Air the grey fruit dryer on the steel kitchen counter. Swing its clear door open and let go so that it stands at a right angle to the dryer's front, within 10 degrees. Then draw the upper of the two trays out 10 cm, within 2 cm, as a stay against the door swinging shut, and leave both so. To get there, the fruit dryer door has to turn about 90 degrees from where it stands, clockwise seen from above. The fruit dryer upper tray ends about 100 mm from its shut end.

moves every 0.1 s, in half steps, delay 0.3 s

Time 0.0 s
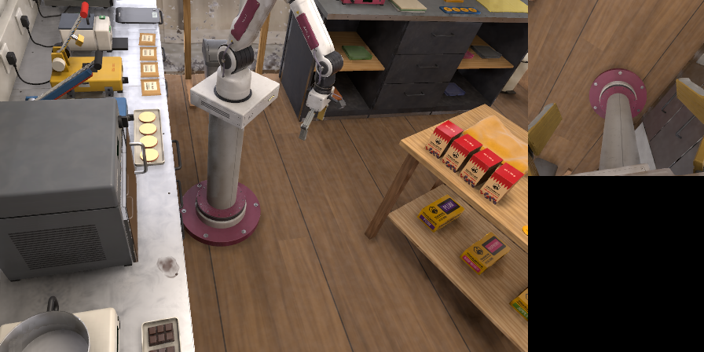C546 R577727535500600500448500415144

hold
R497498493499504496500
R494494484498510491500
R486488472496518483500
R479482460495526476500
R473476448492532471500
R471474442490536471500
R467474441487538470500
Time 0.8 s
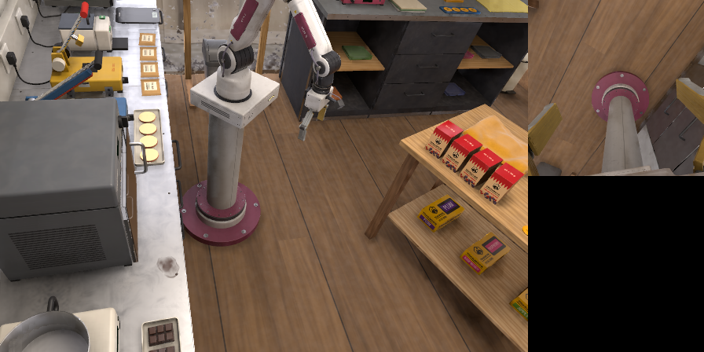C546 R576726532505600499443502418144

R463474440487538470500
R459472439484538472500
R457472438482540473500
R453472437481540477500
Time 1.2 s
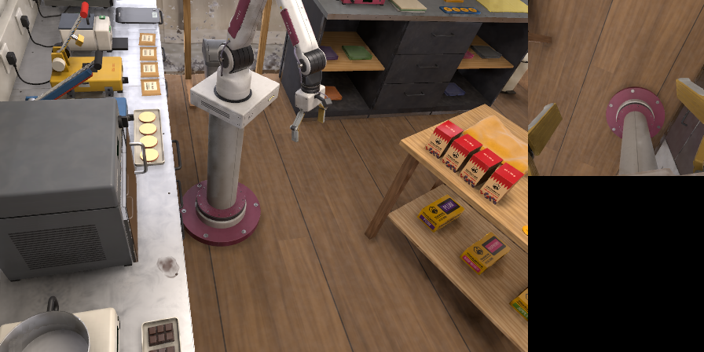C546 R571722524520598491429508430144

R451474437479540476500
R447474436478540478500
R443474437478540480500
R439474436477542484500
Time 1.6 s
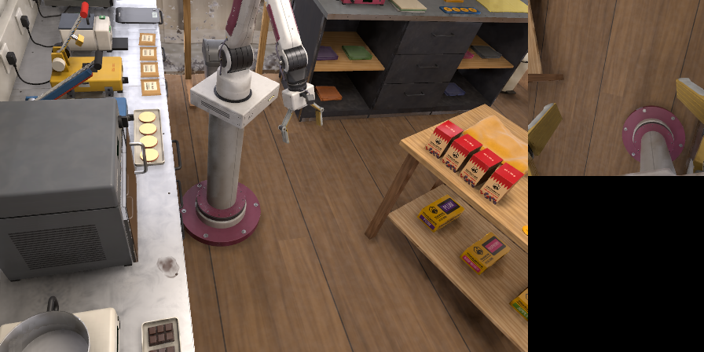C546 R564718514531592477418514445144

R435474437477542486500
R431474436476542488500
R425476437476544490500
R420476438475544492500
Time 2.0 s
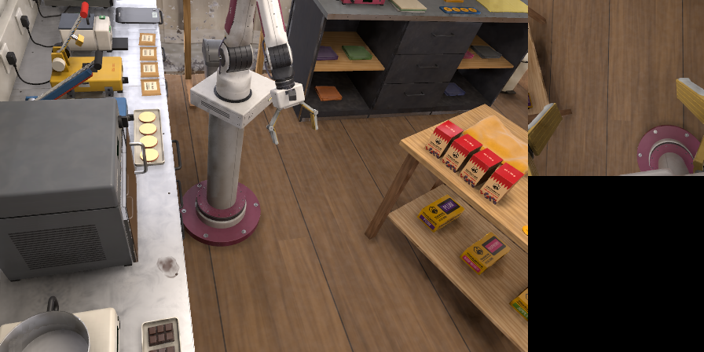C546 R557714505534586462410518460144

R418478439475544494500
R413480440476544496500
R409482443478546499500
R402486446479548503500
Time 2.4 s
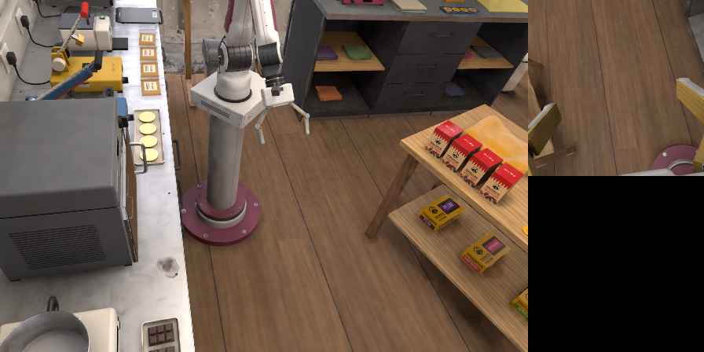C546 R546710496528578445404520479144

R399486449480548506500
R396488453482548508500
R395490457483548510500
R395490459485548513500
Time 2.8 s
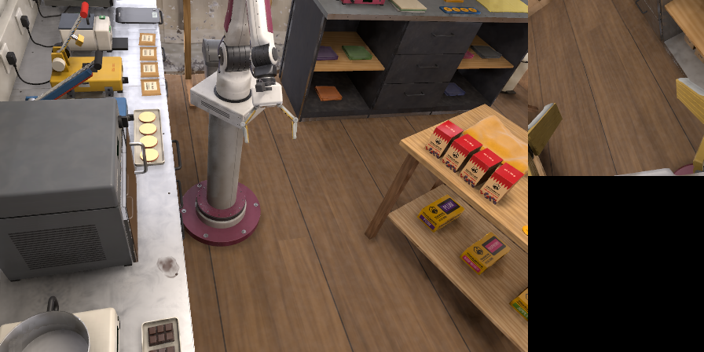C546 R530707486512569429402520503144

R394492462487548513500
R395492467489548514500
R396494471490548514500
R395496475492550517500
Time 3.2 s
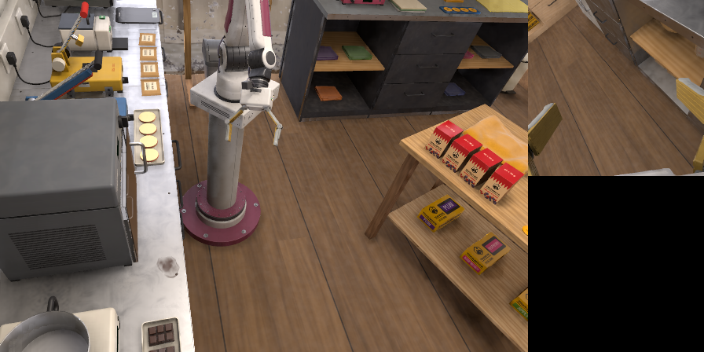C546 R516705480493563423404517523144

R396496479494550517500
R397498484496550518500
R398498486496548516500
R401498491498548516500
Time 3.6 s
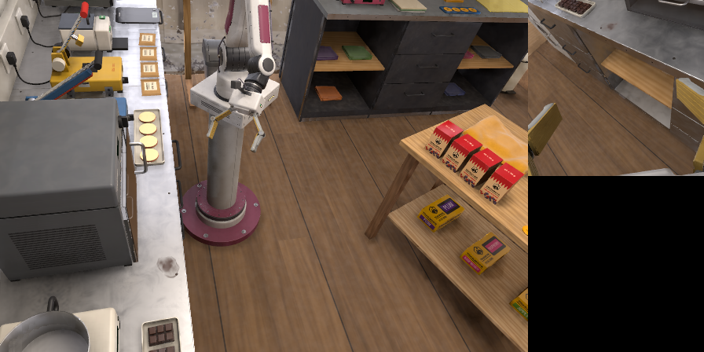C546 R497704475466557425413512549144

R403498493498548516500
R404500496501548515500
R408500499501548515500
R419500501502544511500
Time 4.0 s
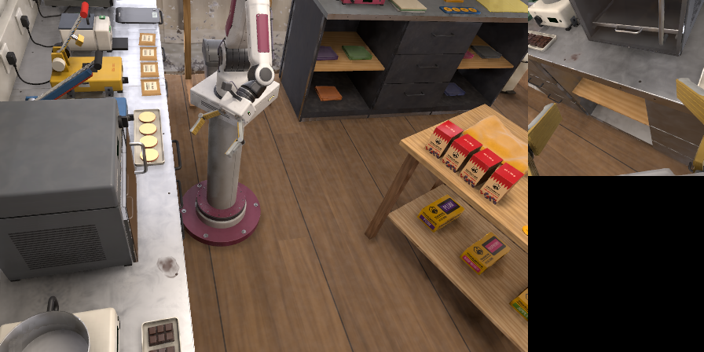C546 R483703473446553435426507567144

R436500503500536508500
R458500502501524506500
hold
hold
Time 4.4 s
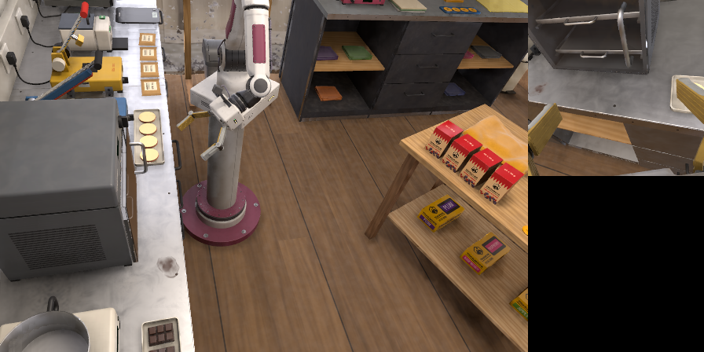C546 R469703473428549451445501583144

hold
hold
R491500494500500500460
R480502487500500500460
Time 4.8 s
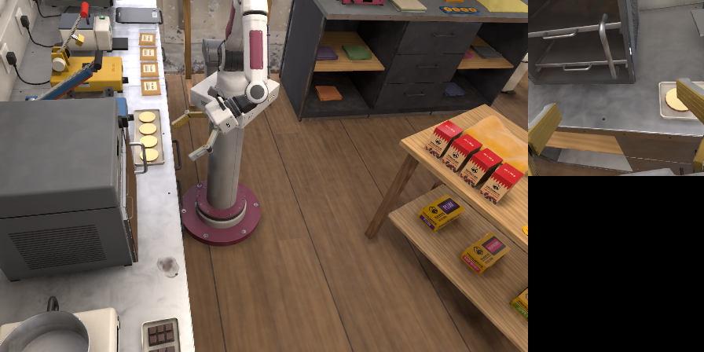C546 R464703473422547459454500589144

R460506476500498500460
R445510464
R428512456500496500460
R421514450500496500460
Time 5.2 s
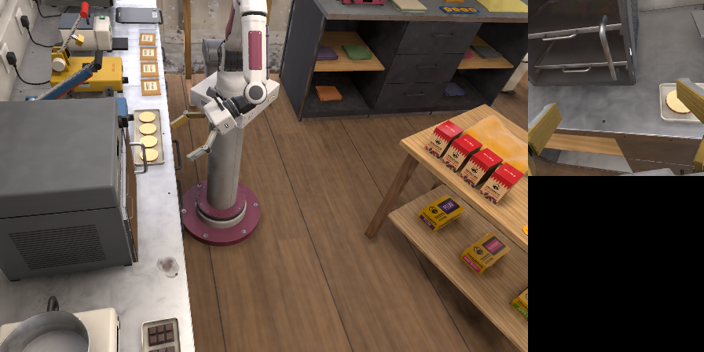C546 R462703472421547460454500589144

R424512455498498500460
R432512459498498500460
R440512465500498500460
R448512469500498500462
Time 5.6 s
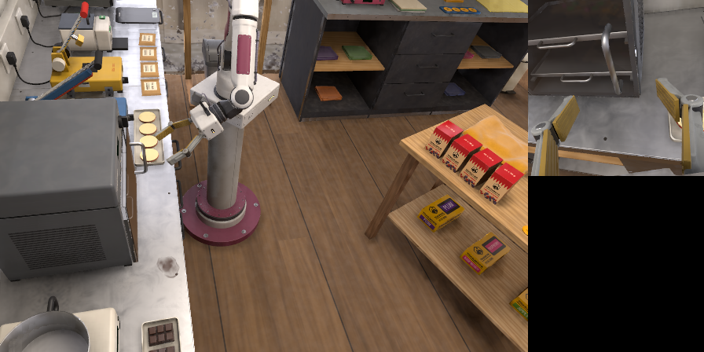C546 R450706465422547458453500588102

R460512476
R471510483
R481506491
R491504496
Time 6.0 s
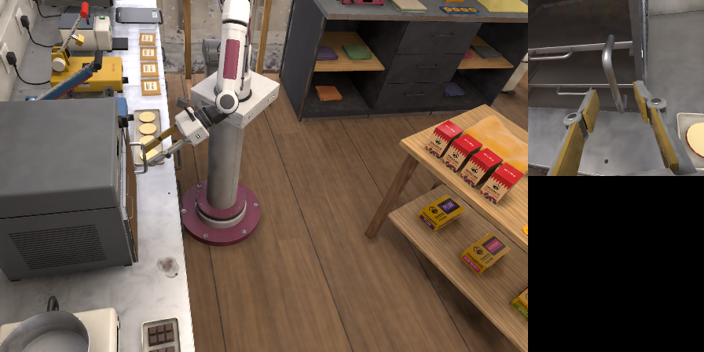C546 R442707460423547458452500588046

hold
R500500500500500500460
R500500500500500500460
R500500500500500500460
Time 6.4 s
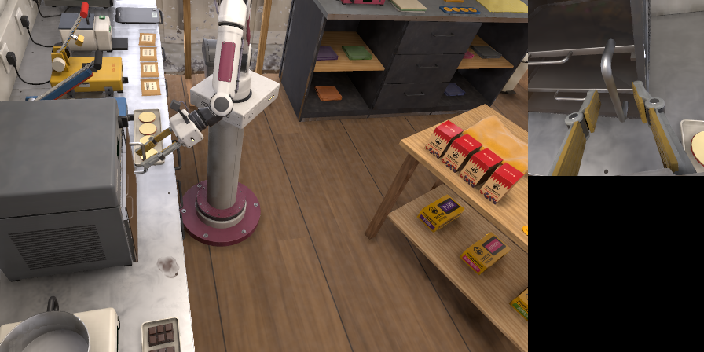C546 R439708458423547458452500588045

hold
R500500500500500500462
hold
hold
hold
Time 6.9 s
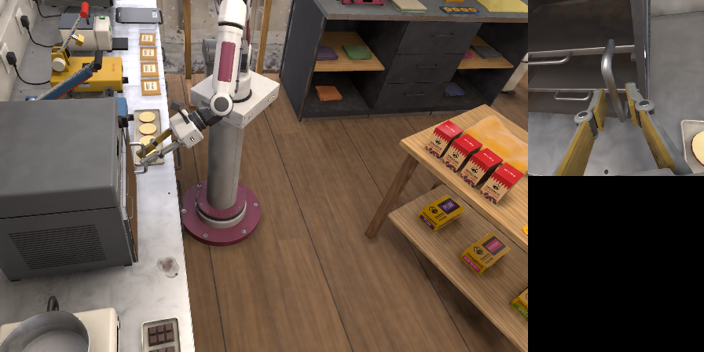C546 R439708458423547458452500588009

R508500502
R520500503
R540500503
R563500503
R591500499
R612500494
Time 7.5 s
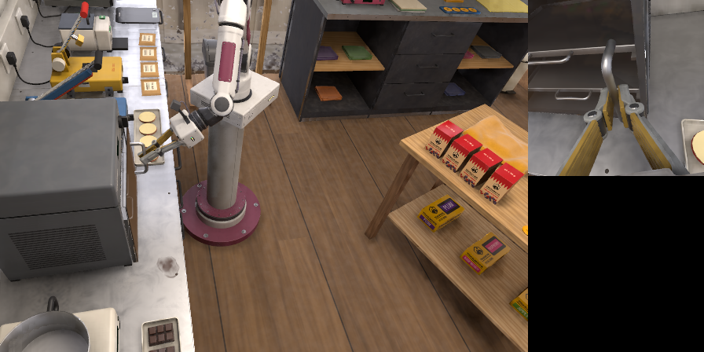C546 R439708458423547458452500588009

R627500483
R636500473500498500500
R637500461
R635500450
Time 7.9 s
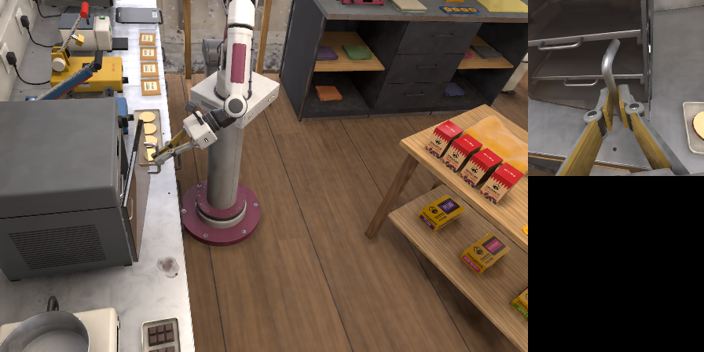C546 R451708459422547458453500588009

R632500439
R626500429
R617500421
R608500417
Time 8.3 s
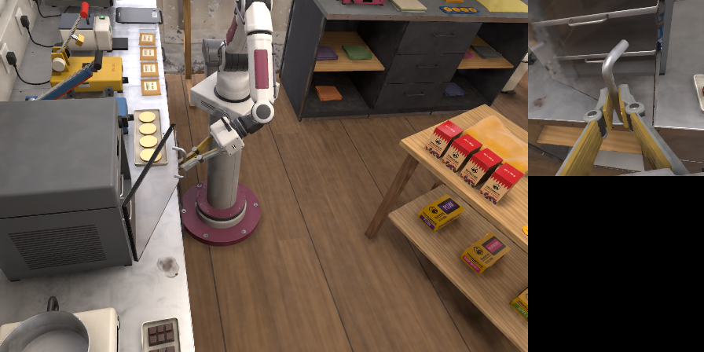C546 R472708454422547459453500588009

R591500421
R574500429
R552500447
R534500461
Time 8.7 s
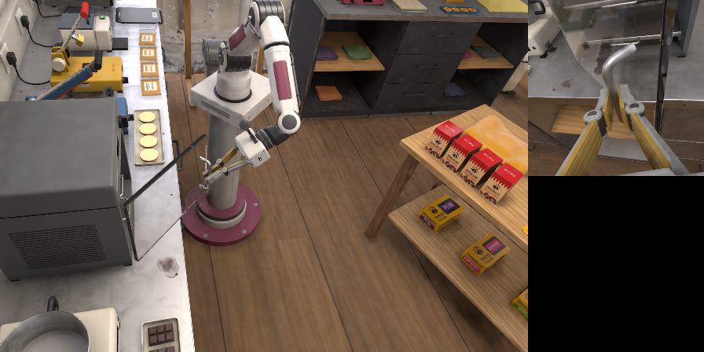C546 R491708443422547459453500588009

R518500477
hold
hold
R500500498502500500500
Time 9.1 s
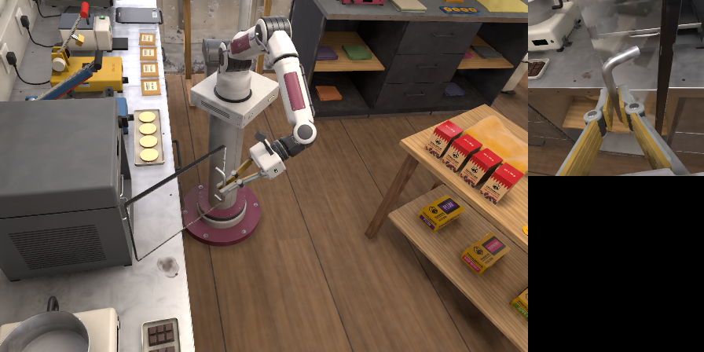C546 R501708433422547458453500588009

hold
hold
hold
R498500500502500500517
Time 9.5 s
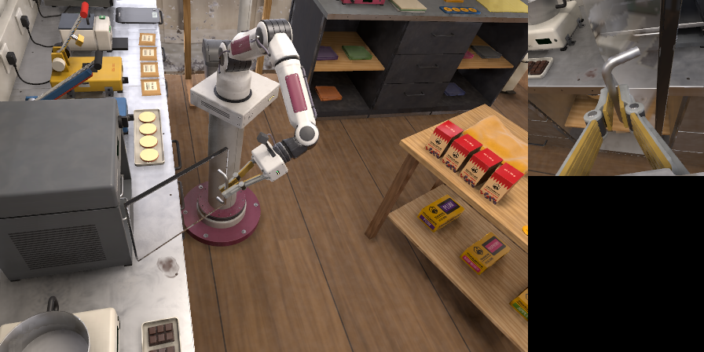C546 R502708432422547458452501588009

hold
hold
hold
hold
hold
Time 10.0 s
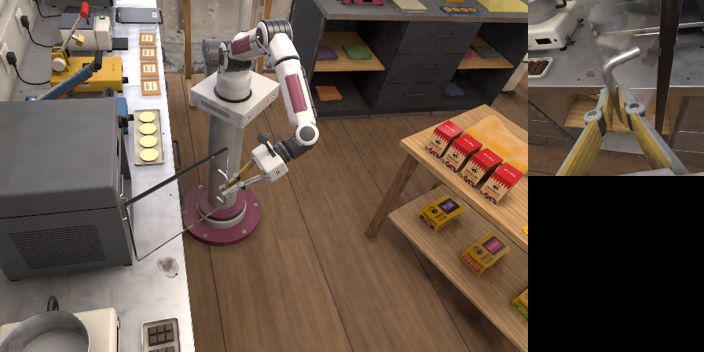C546 R502708432422547458452500588015

R505500503
R514498510500498500500
R534494520500494500500
R558488532500492500500
R566486551500486500500
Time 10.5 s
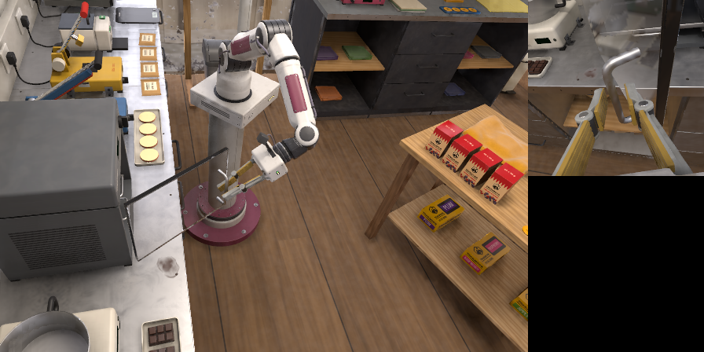C546 R502708432422547458453500588026

R553486572500482500500
R522488588500478500500
R483492597500476500500
R448494590500478500500
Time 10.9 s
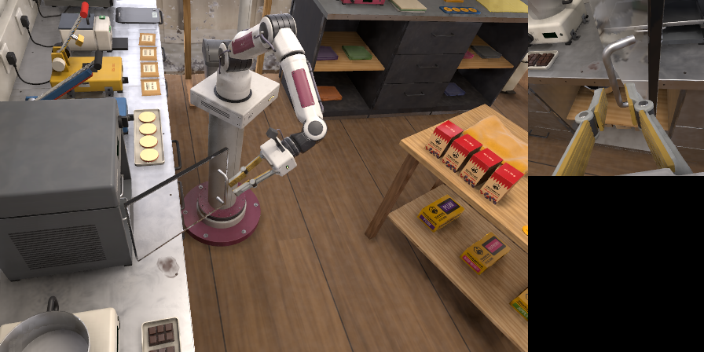C546 R511707439425547453447500585026

R418498577500480498500
R407500544500486498500
R412500500
R434500460495500495500
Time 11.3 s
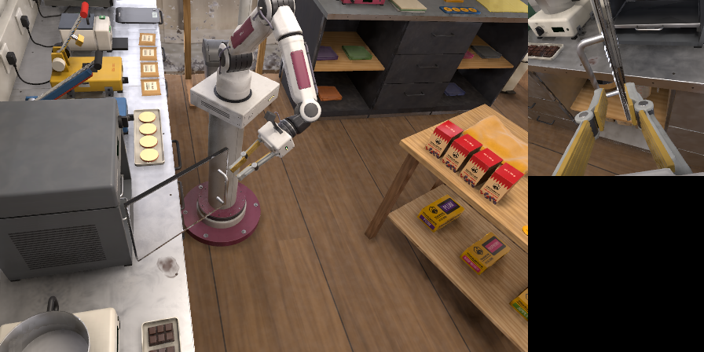C546 R506705453432546443436500577026

R458498435486508489500
R486498429477514482500
R511498435470520479500
R516496432465524475500
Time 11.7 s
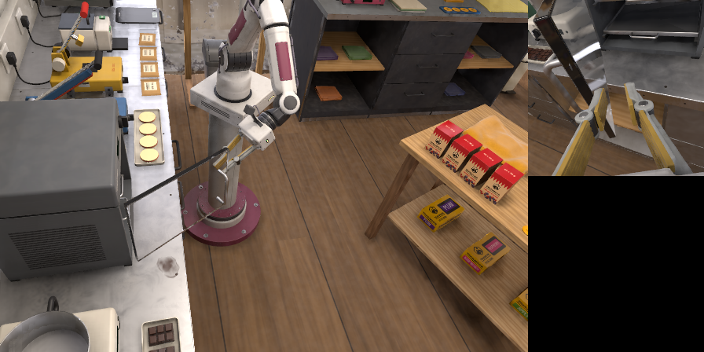C546 R495705452434547441434502575026

R537500447463524473500
R544500453461524472500
R544500453461522472500
R544500453461522474500
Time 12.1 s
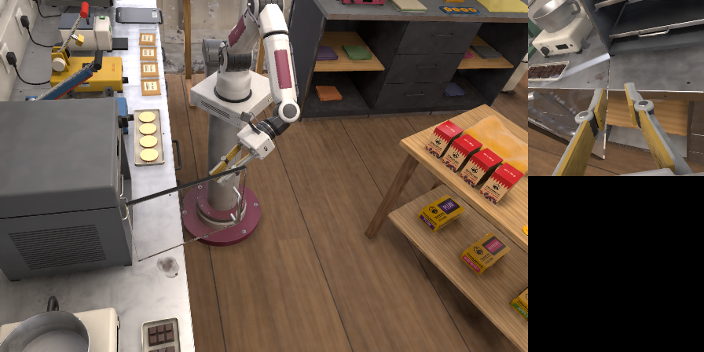C546 R496705442433545441443521580026

R543500451463522475500
R541502448463522473500
R540502446461522472500
R538502443461520472500
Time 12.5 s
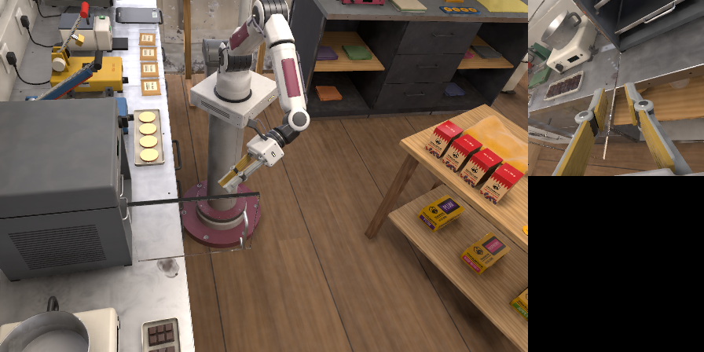C546 R503705434432543440458545579026

R534500442461520474500
R532500444463518475500
R527500449466518478500
R523500456472514481500
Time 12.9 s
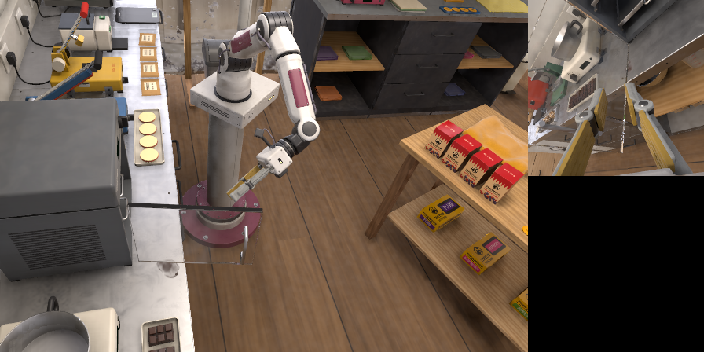C546 R509705426431540440476565572026

R516500467479510485500
R509500480
R505500489493502496500
hold
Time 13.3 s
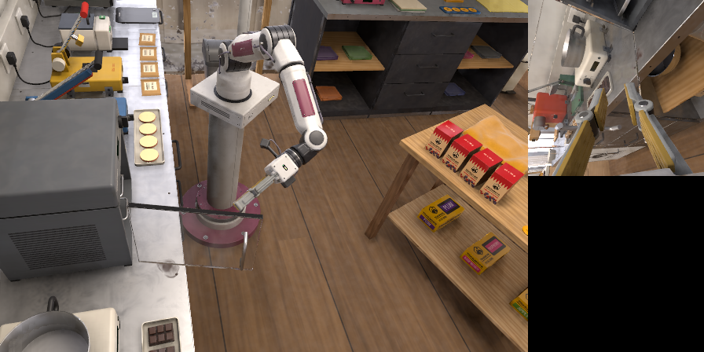C546 R513705418430538440491579561026

R500500498498500500500
hold
hold
R503500497503498505540
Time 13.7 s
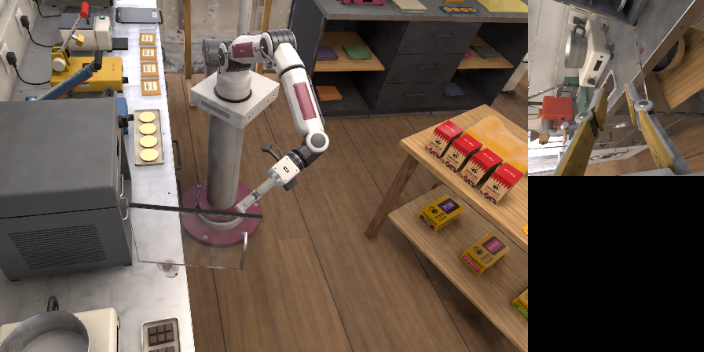C546 R514705416430537439494582557026

R508500492508494510540
R518500484514490520540
R526502477520486529540
R533502473523484534531
R536500471526484539500
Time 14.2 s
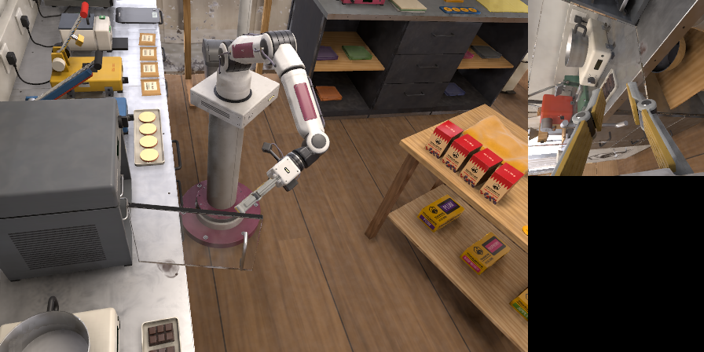C546 R514705415430537439491580559042

R536500470526482539500
R536500470526482539500
R534500469526482539500
R536502470526482539500
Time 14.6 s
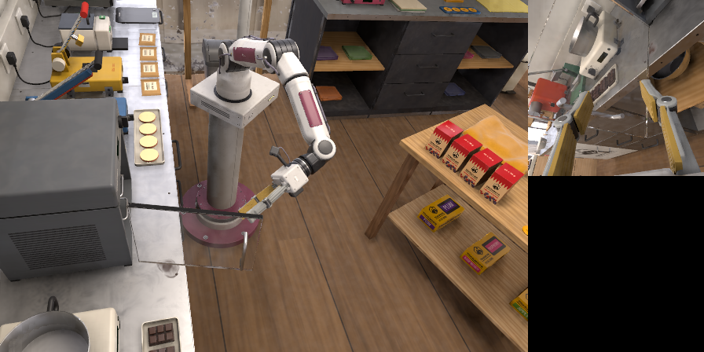C546 R519705411428532438473569567070

R536502470526482539500
R536500470526482539500
R528500470526482539500
R518502467525484541500
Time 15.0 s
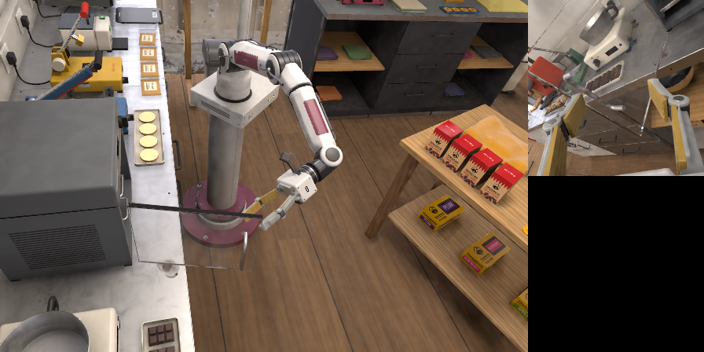C546 R524705406428526435453551572085

R500502467523484540500
R484502465523486540500
R469502466520488538500
R463500465517490533500
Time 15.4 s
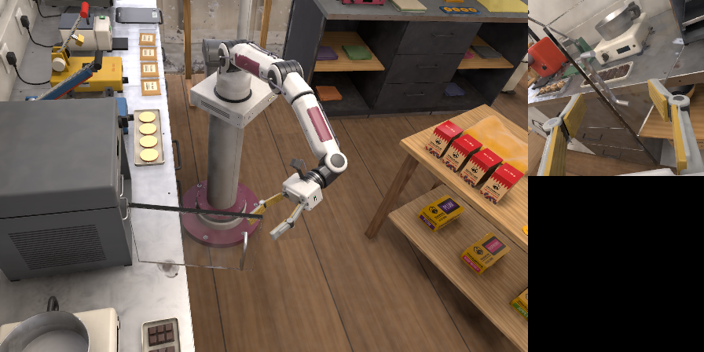C546 R529706401430520432437526573085

R463502465513494524500
R461500464509496514500
R465500467506498508500
R468500472505498505500
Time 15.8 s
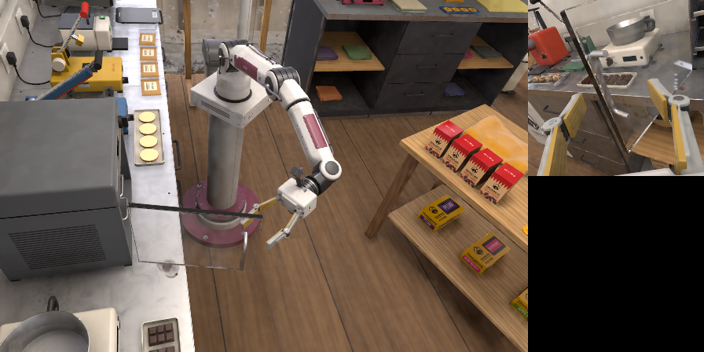C546 R524706396430515430430508571085

R473500483
R476500498
R482500514
R488500526
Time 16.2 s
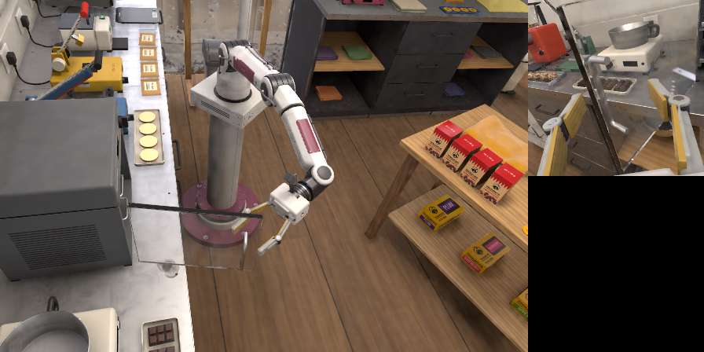C546 R519706391430514430429501570085

R492498533
R497500538
R499500541
R500500543
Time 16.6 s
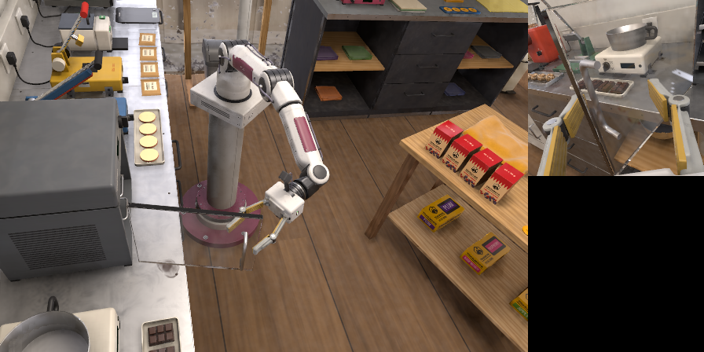C546 R516706393431514429429501570085

R500500543
R500500543
R498500543
R496500542
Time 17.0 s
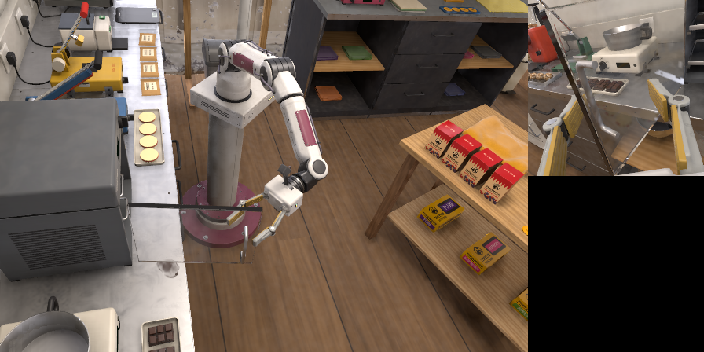C546 R516706399431514429429501570085

R495500538
R496500534
R498500526
R497500522
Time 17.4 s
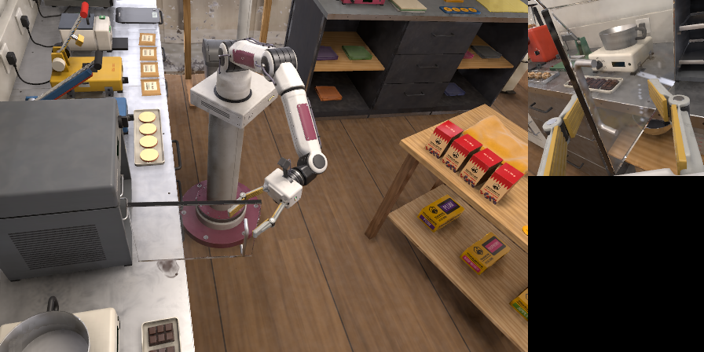C546 R516706407431514429429501570085

R498500516
R498500510
hold
R500500502
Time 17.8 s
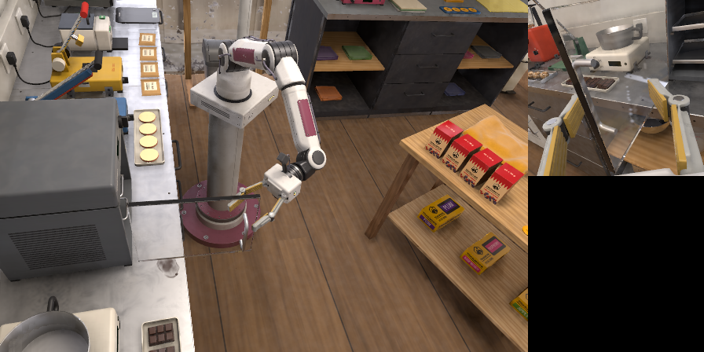C546 R515706410431514429429501570085

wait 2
R511500505
R522500511
R541500526495500497500
R549500543490502489500
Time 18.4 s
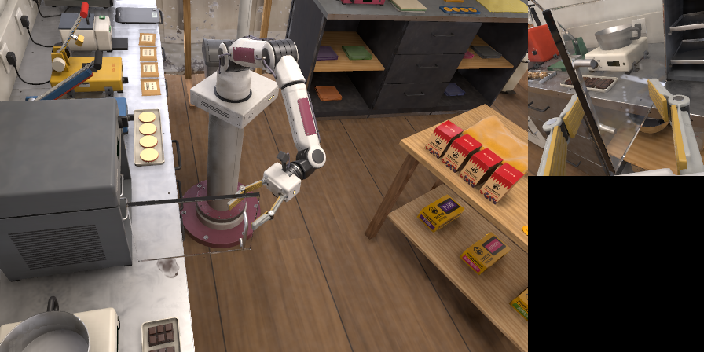C546 R515706411431514429429501570085

R544500558482506481500
R527498570475508474500
R503498573469512468500
R480494573467514467460
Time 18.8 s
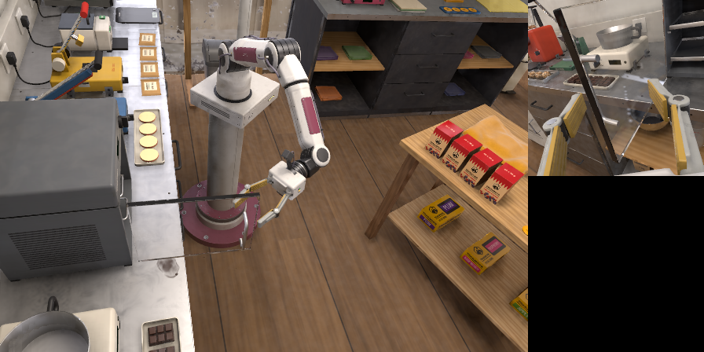C546 R520706414431514429429503570085

R457496562465516467460
R436494553465516467460
R420496541464516469500
R412496534464516469500
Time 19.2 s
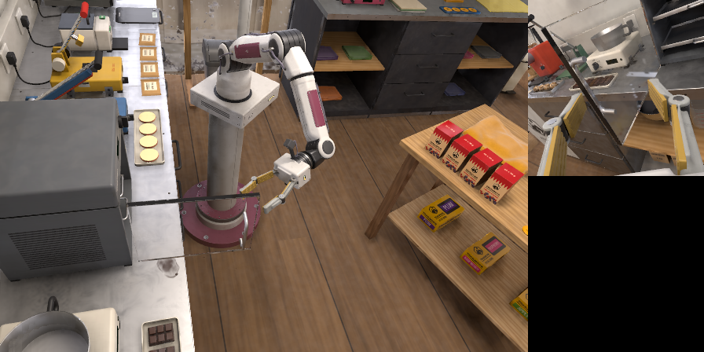C546 R523705425430514430434524571085

R406496531462516468462
R407494529462516468500
R404496524462516470500
R406496517462516470500
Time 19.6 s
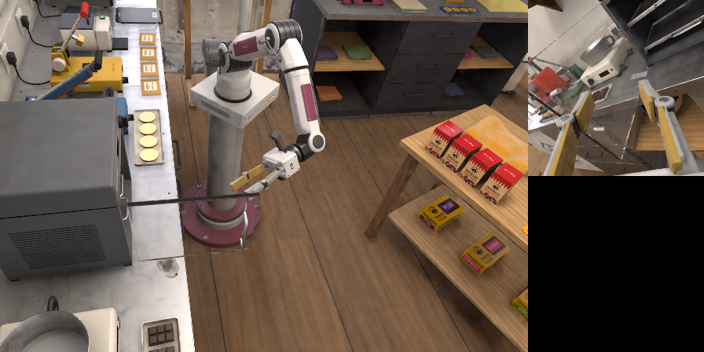C546 R510705433426513434448551568038

R406496506461516472500
R408498499459516472500
R407498492459516474500
R407498492459514474500
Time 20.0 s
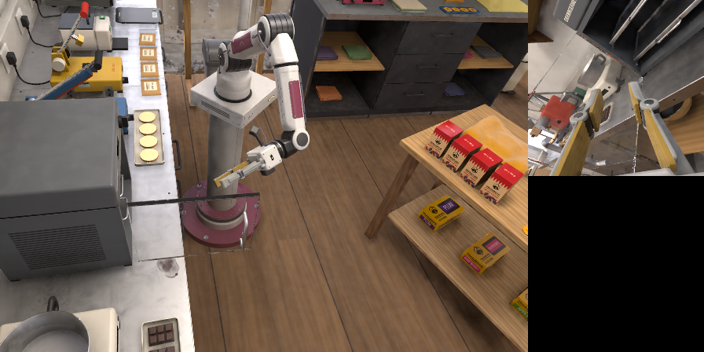C546 R497704437423512437461570560036

R407498492459514474500
R407498492459514472500
R407498492459514472500
R405498492461514474500
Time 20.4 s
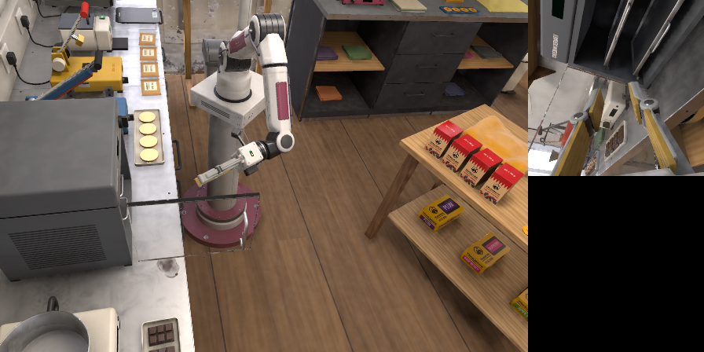C546 R483704436419510442477586546036

R396498488464512477500
R387500483468512480500
R379502480471510483500
R382504478475508486500
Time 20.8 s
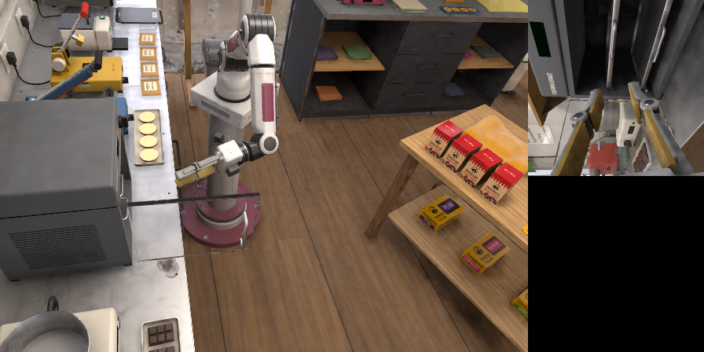C546 R466703435416509446495597524036

R394504477482506490500
R409504474487502493500
R425504470
R436504468
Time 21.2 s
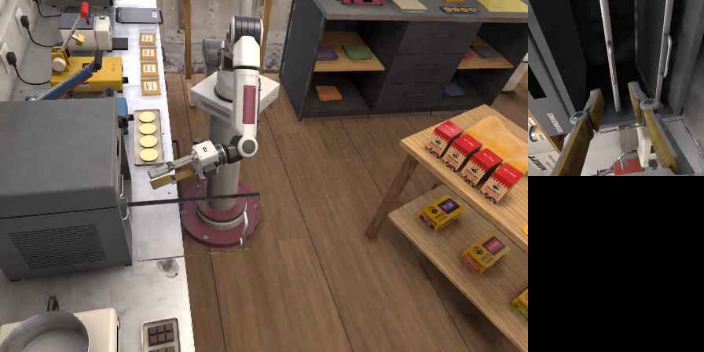C546 R450703432414509449504599510036

R451504472500500500500
R464504479
R479502487
hold
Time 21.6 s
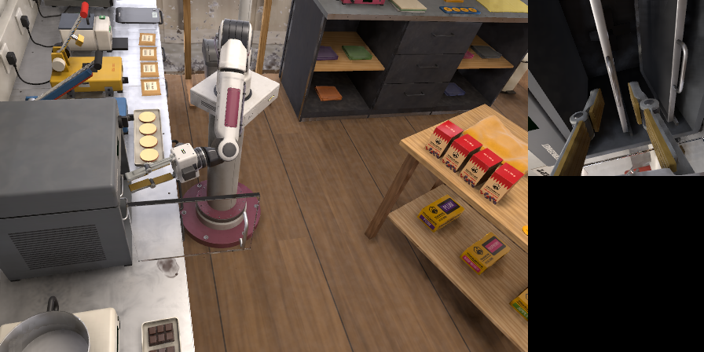C546 R437704428414509450508600504036

hold
R500502500500500500464
hold
hold
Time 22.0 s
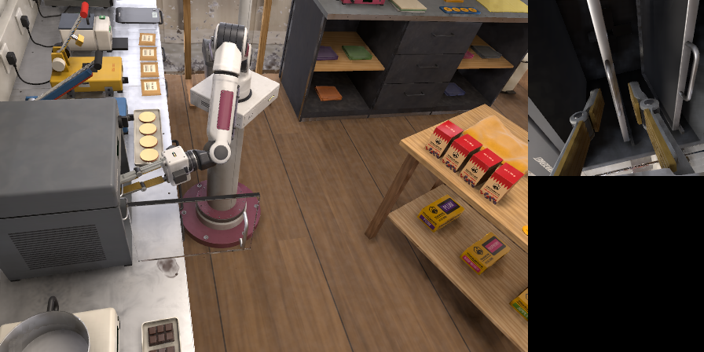C546 R432704425414509450508600504036

hold
hold
hold
hold
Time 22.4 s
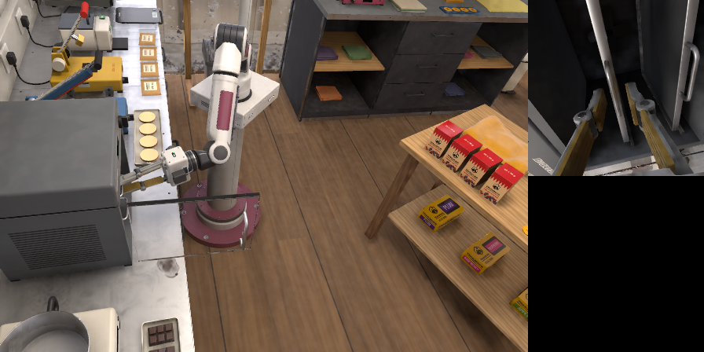C546 R432705425414509450508600504018

hold
R508502502
R519502505
R539502509
R558502516
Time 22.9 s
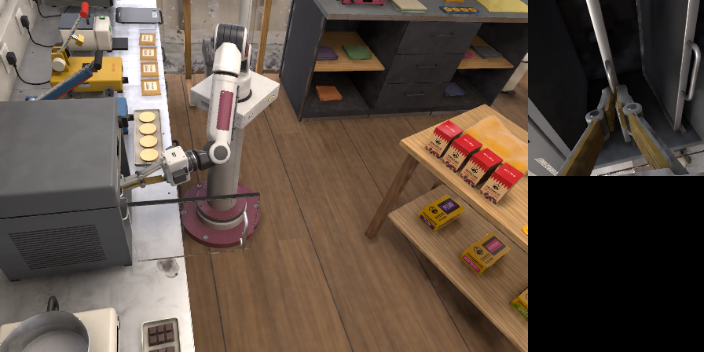C546 R432704425414508450508600503005

R577502520
R593502524
R593502524
R587502523
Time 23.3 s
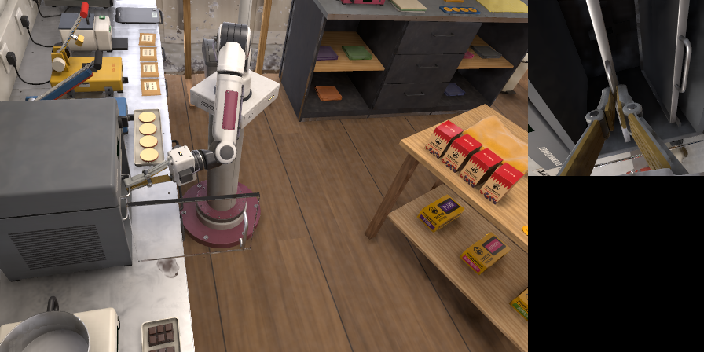C546 R439704427414508450508600503005

R566502518
R547502511
R525502506
R514502503
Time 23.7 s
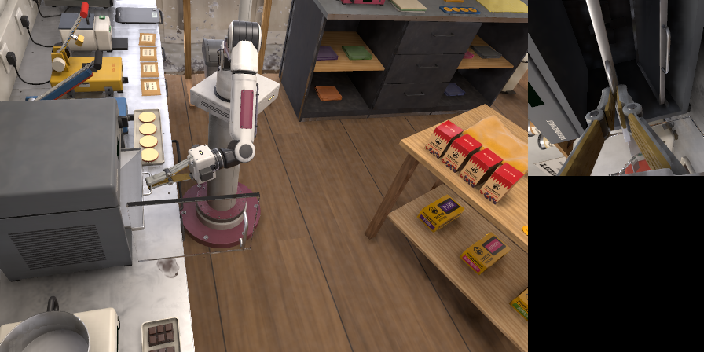C546 R452704430414508450508600503005

hold
hold
hold
R500502500502498500526
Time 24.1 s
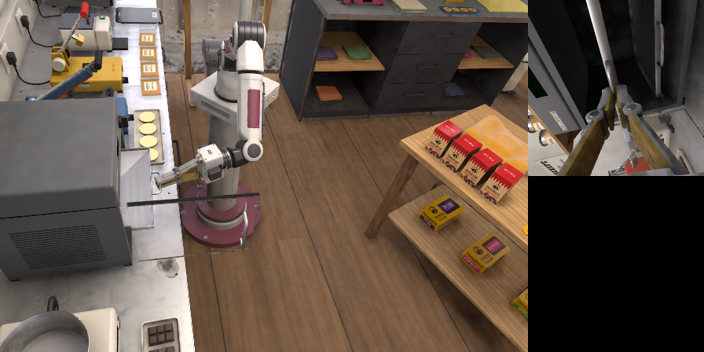C546 R456704431414508450508600503005

hold
hold
R498500500502500500500
hold
hold
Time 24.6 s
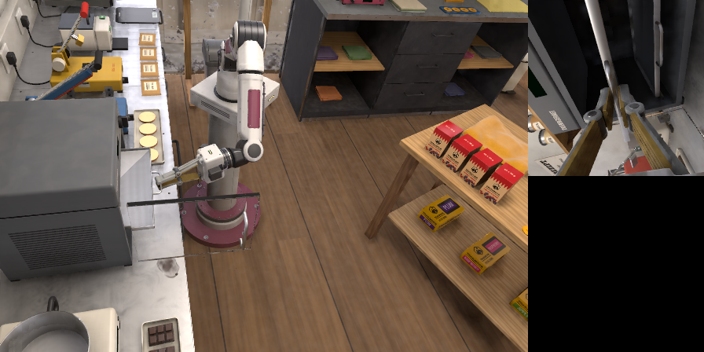C546 R457705431414508450508600503019

R502500500500500500528
R507500504
R516498510
R534496520
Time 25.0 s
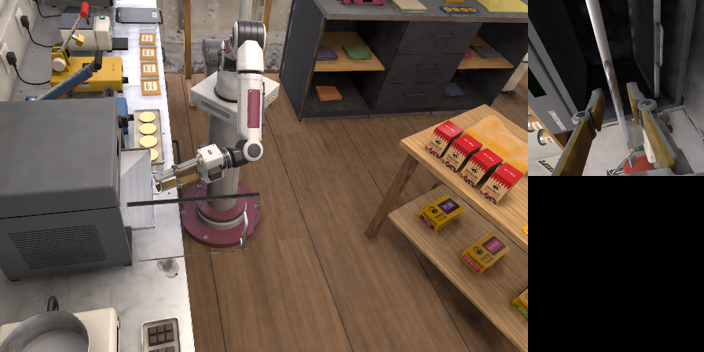C546 R456705431414509450507600504036

R550494530
R569494539
R576492545
R572494544
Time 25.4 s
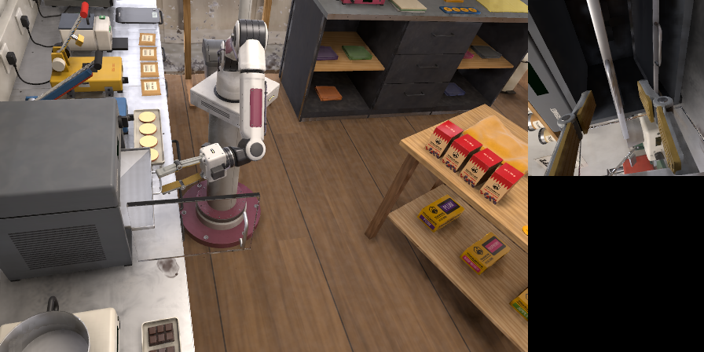C546 R461704434414509450507600504060

R561494537
R545494527
R533498518
R518498510
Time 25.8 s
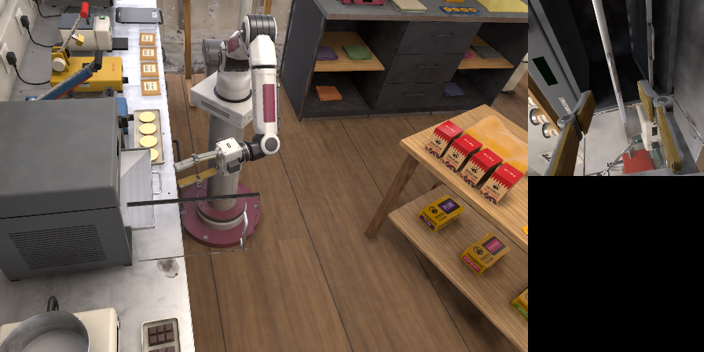C546 R471703440414508449507600504060

hold
hold
hold
hold
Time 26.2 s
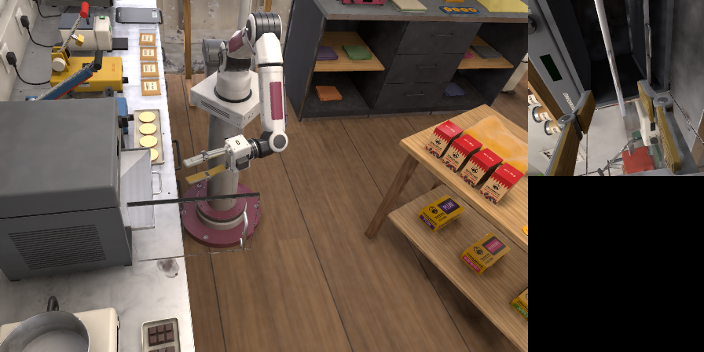C546 R476703442414508450507600504060

hold
hold
hold
hold
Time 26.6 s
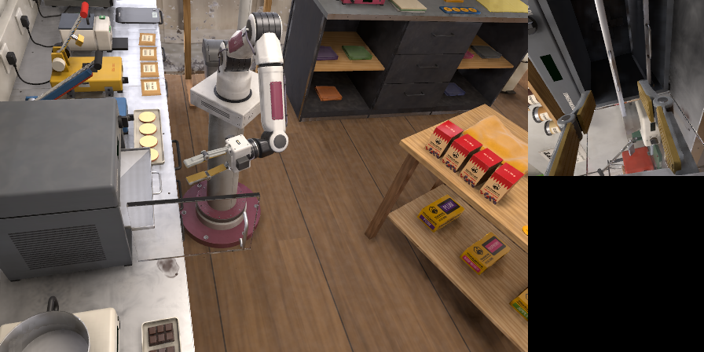C546 R476703443414508450508600504060

hold
hold
hold
hold
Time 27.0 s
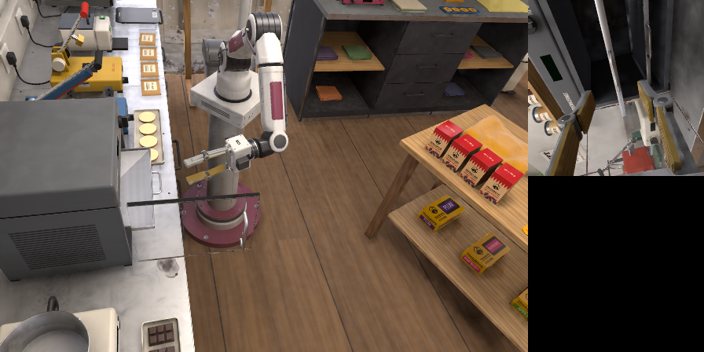C546 R476703442414508450508600504060

done
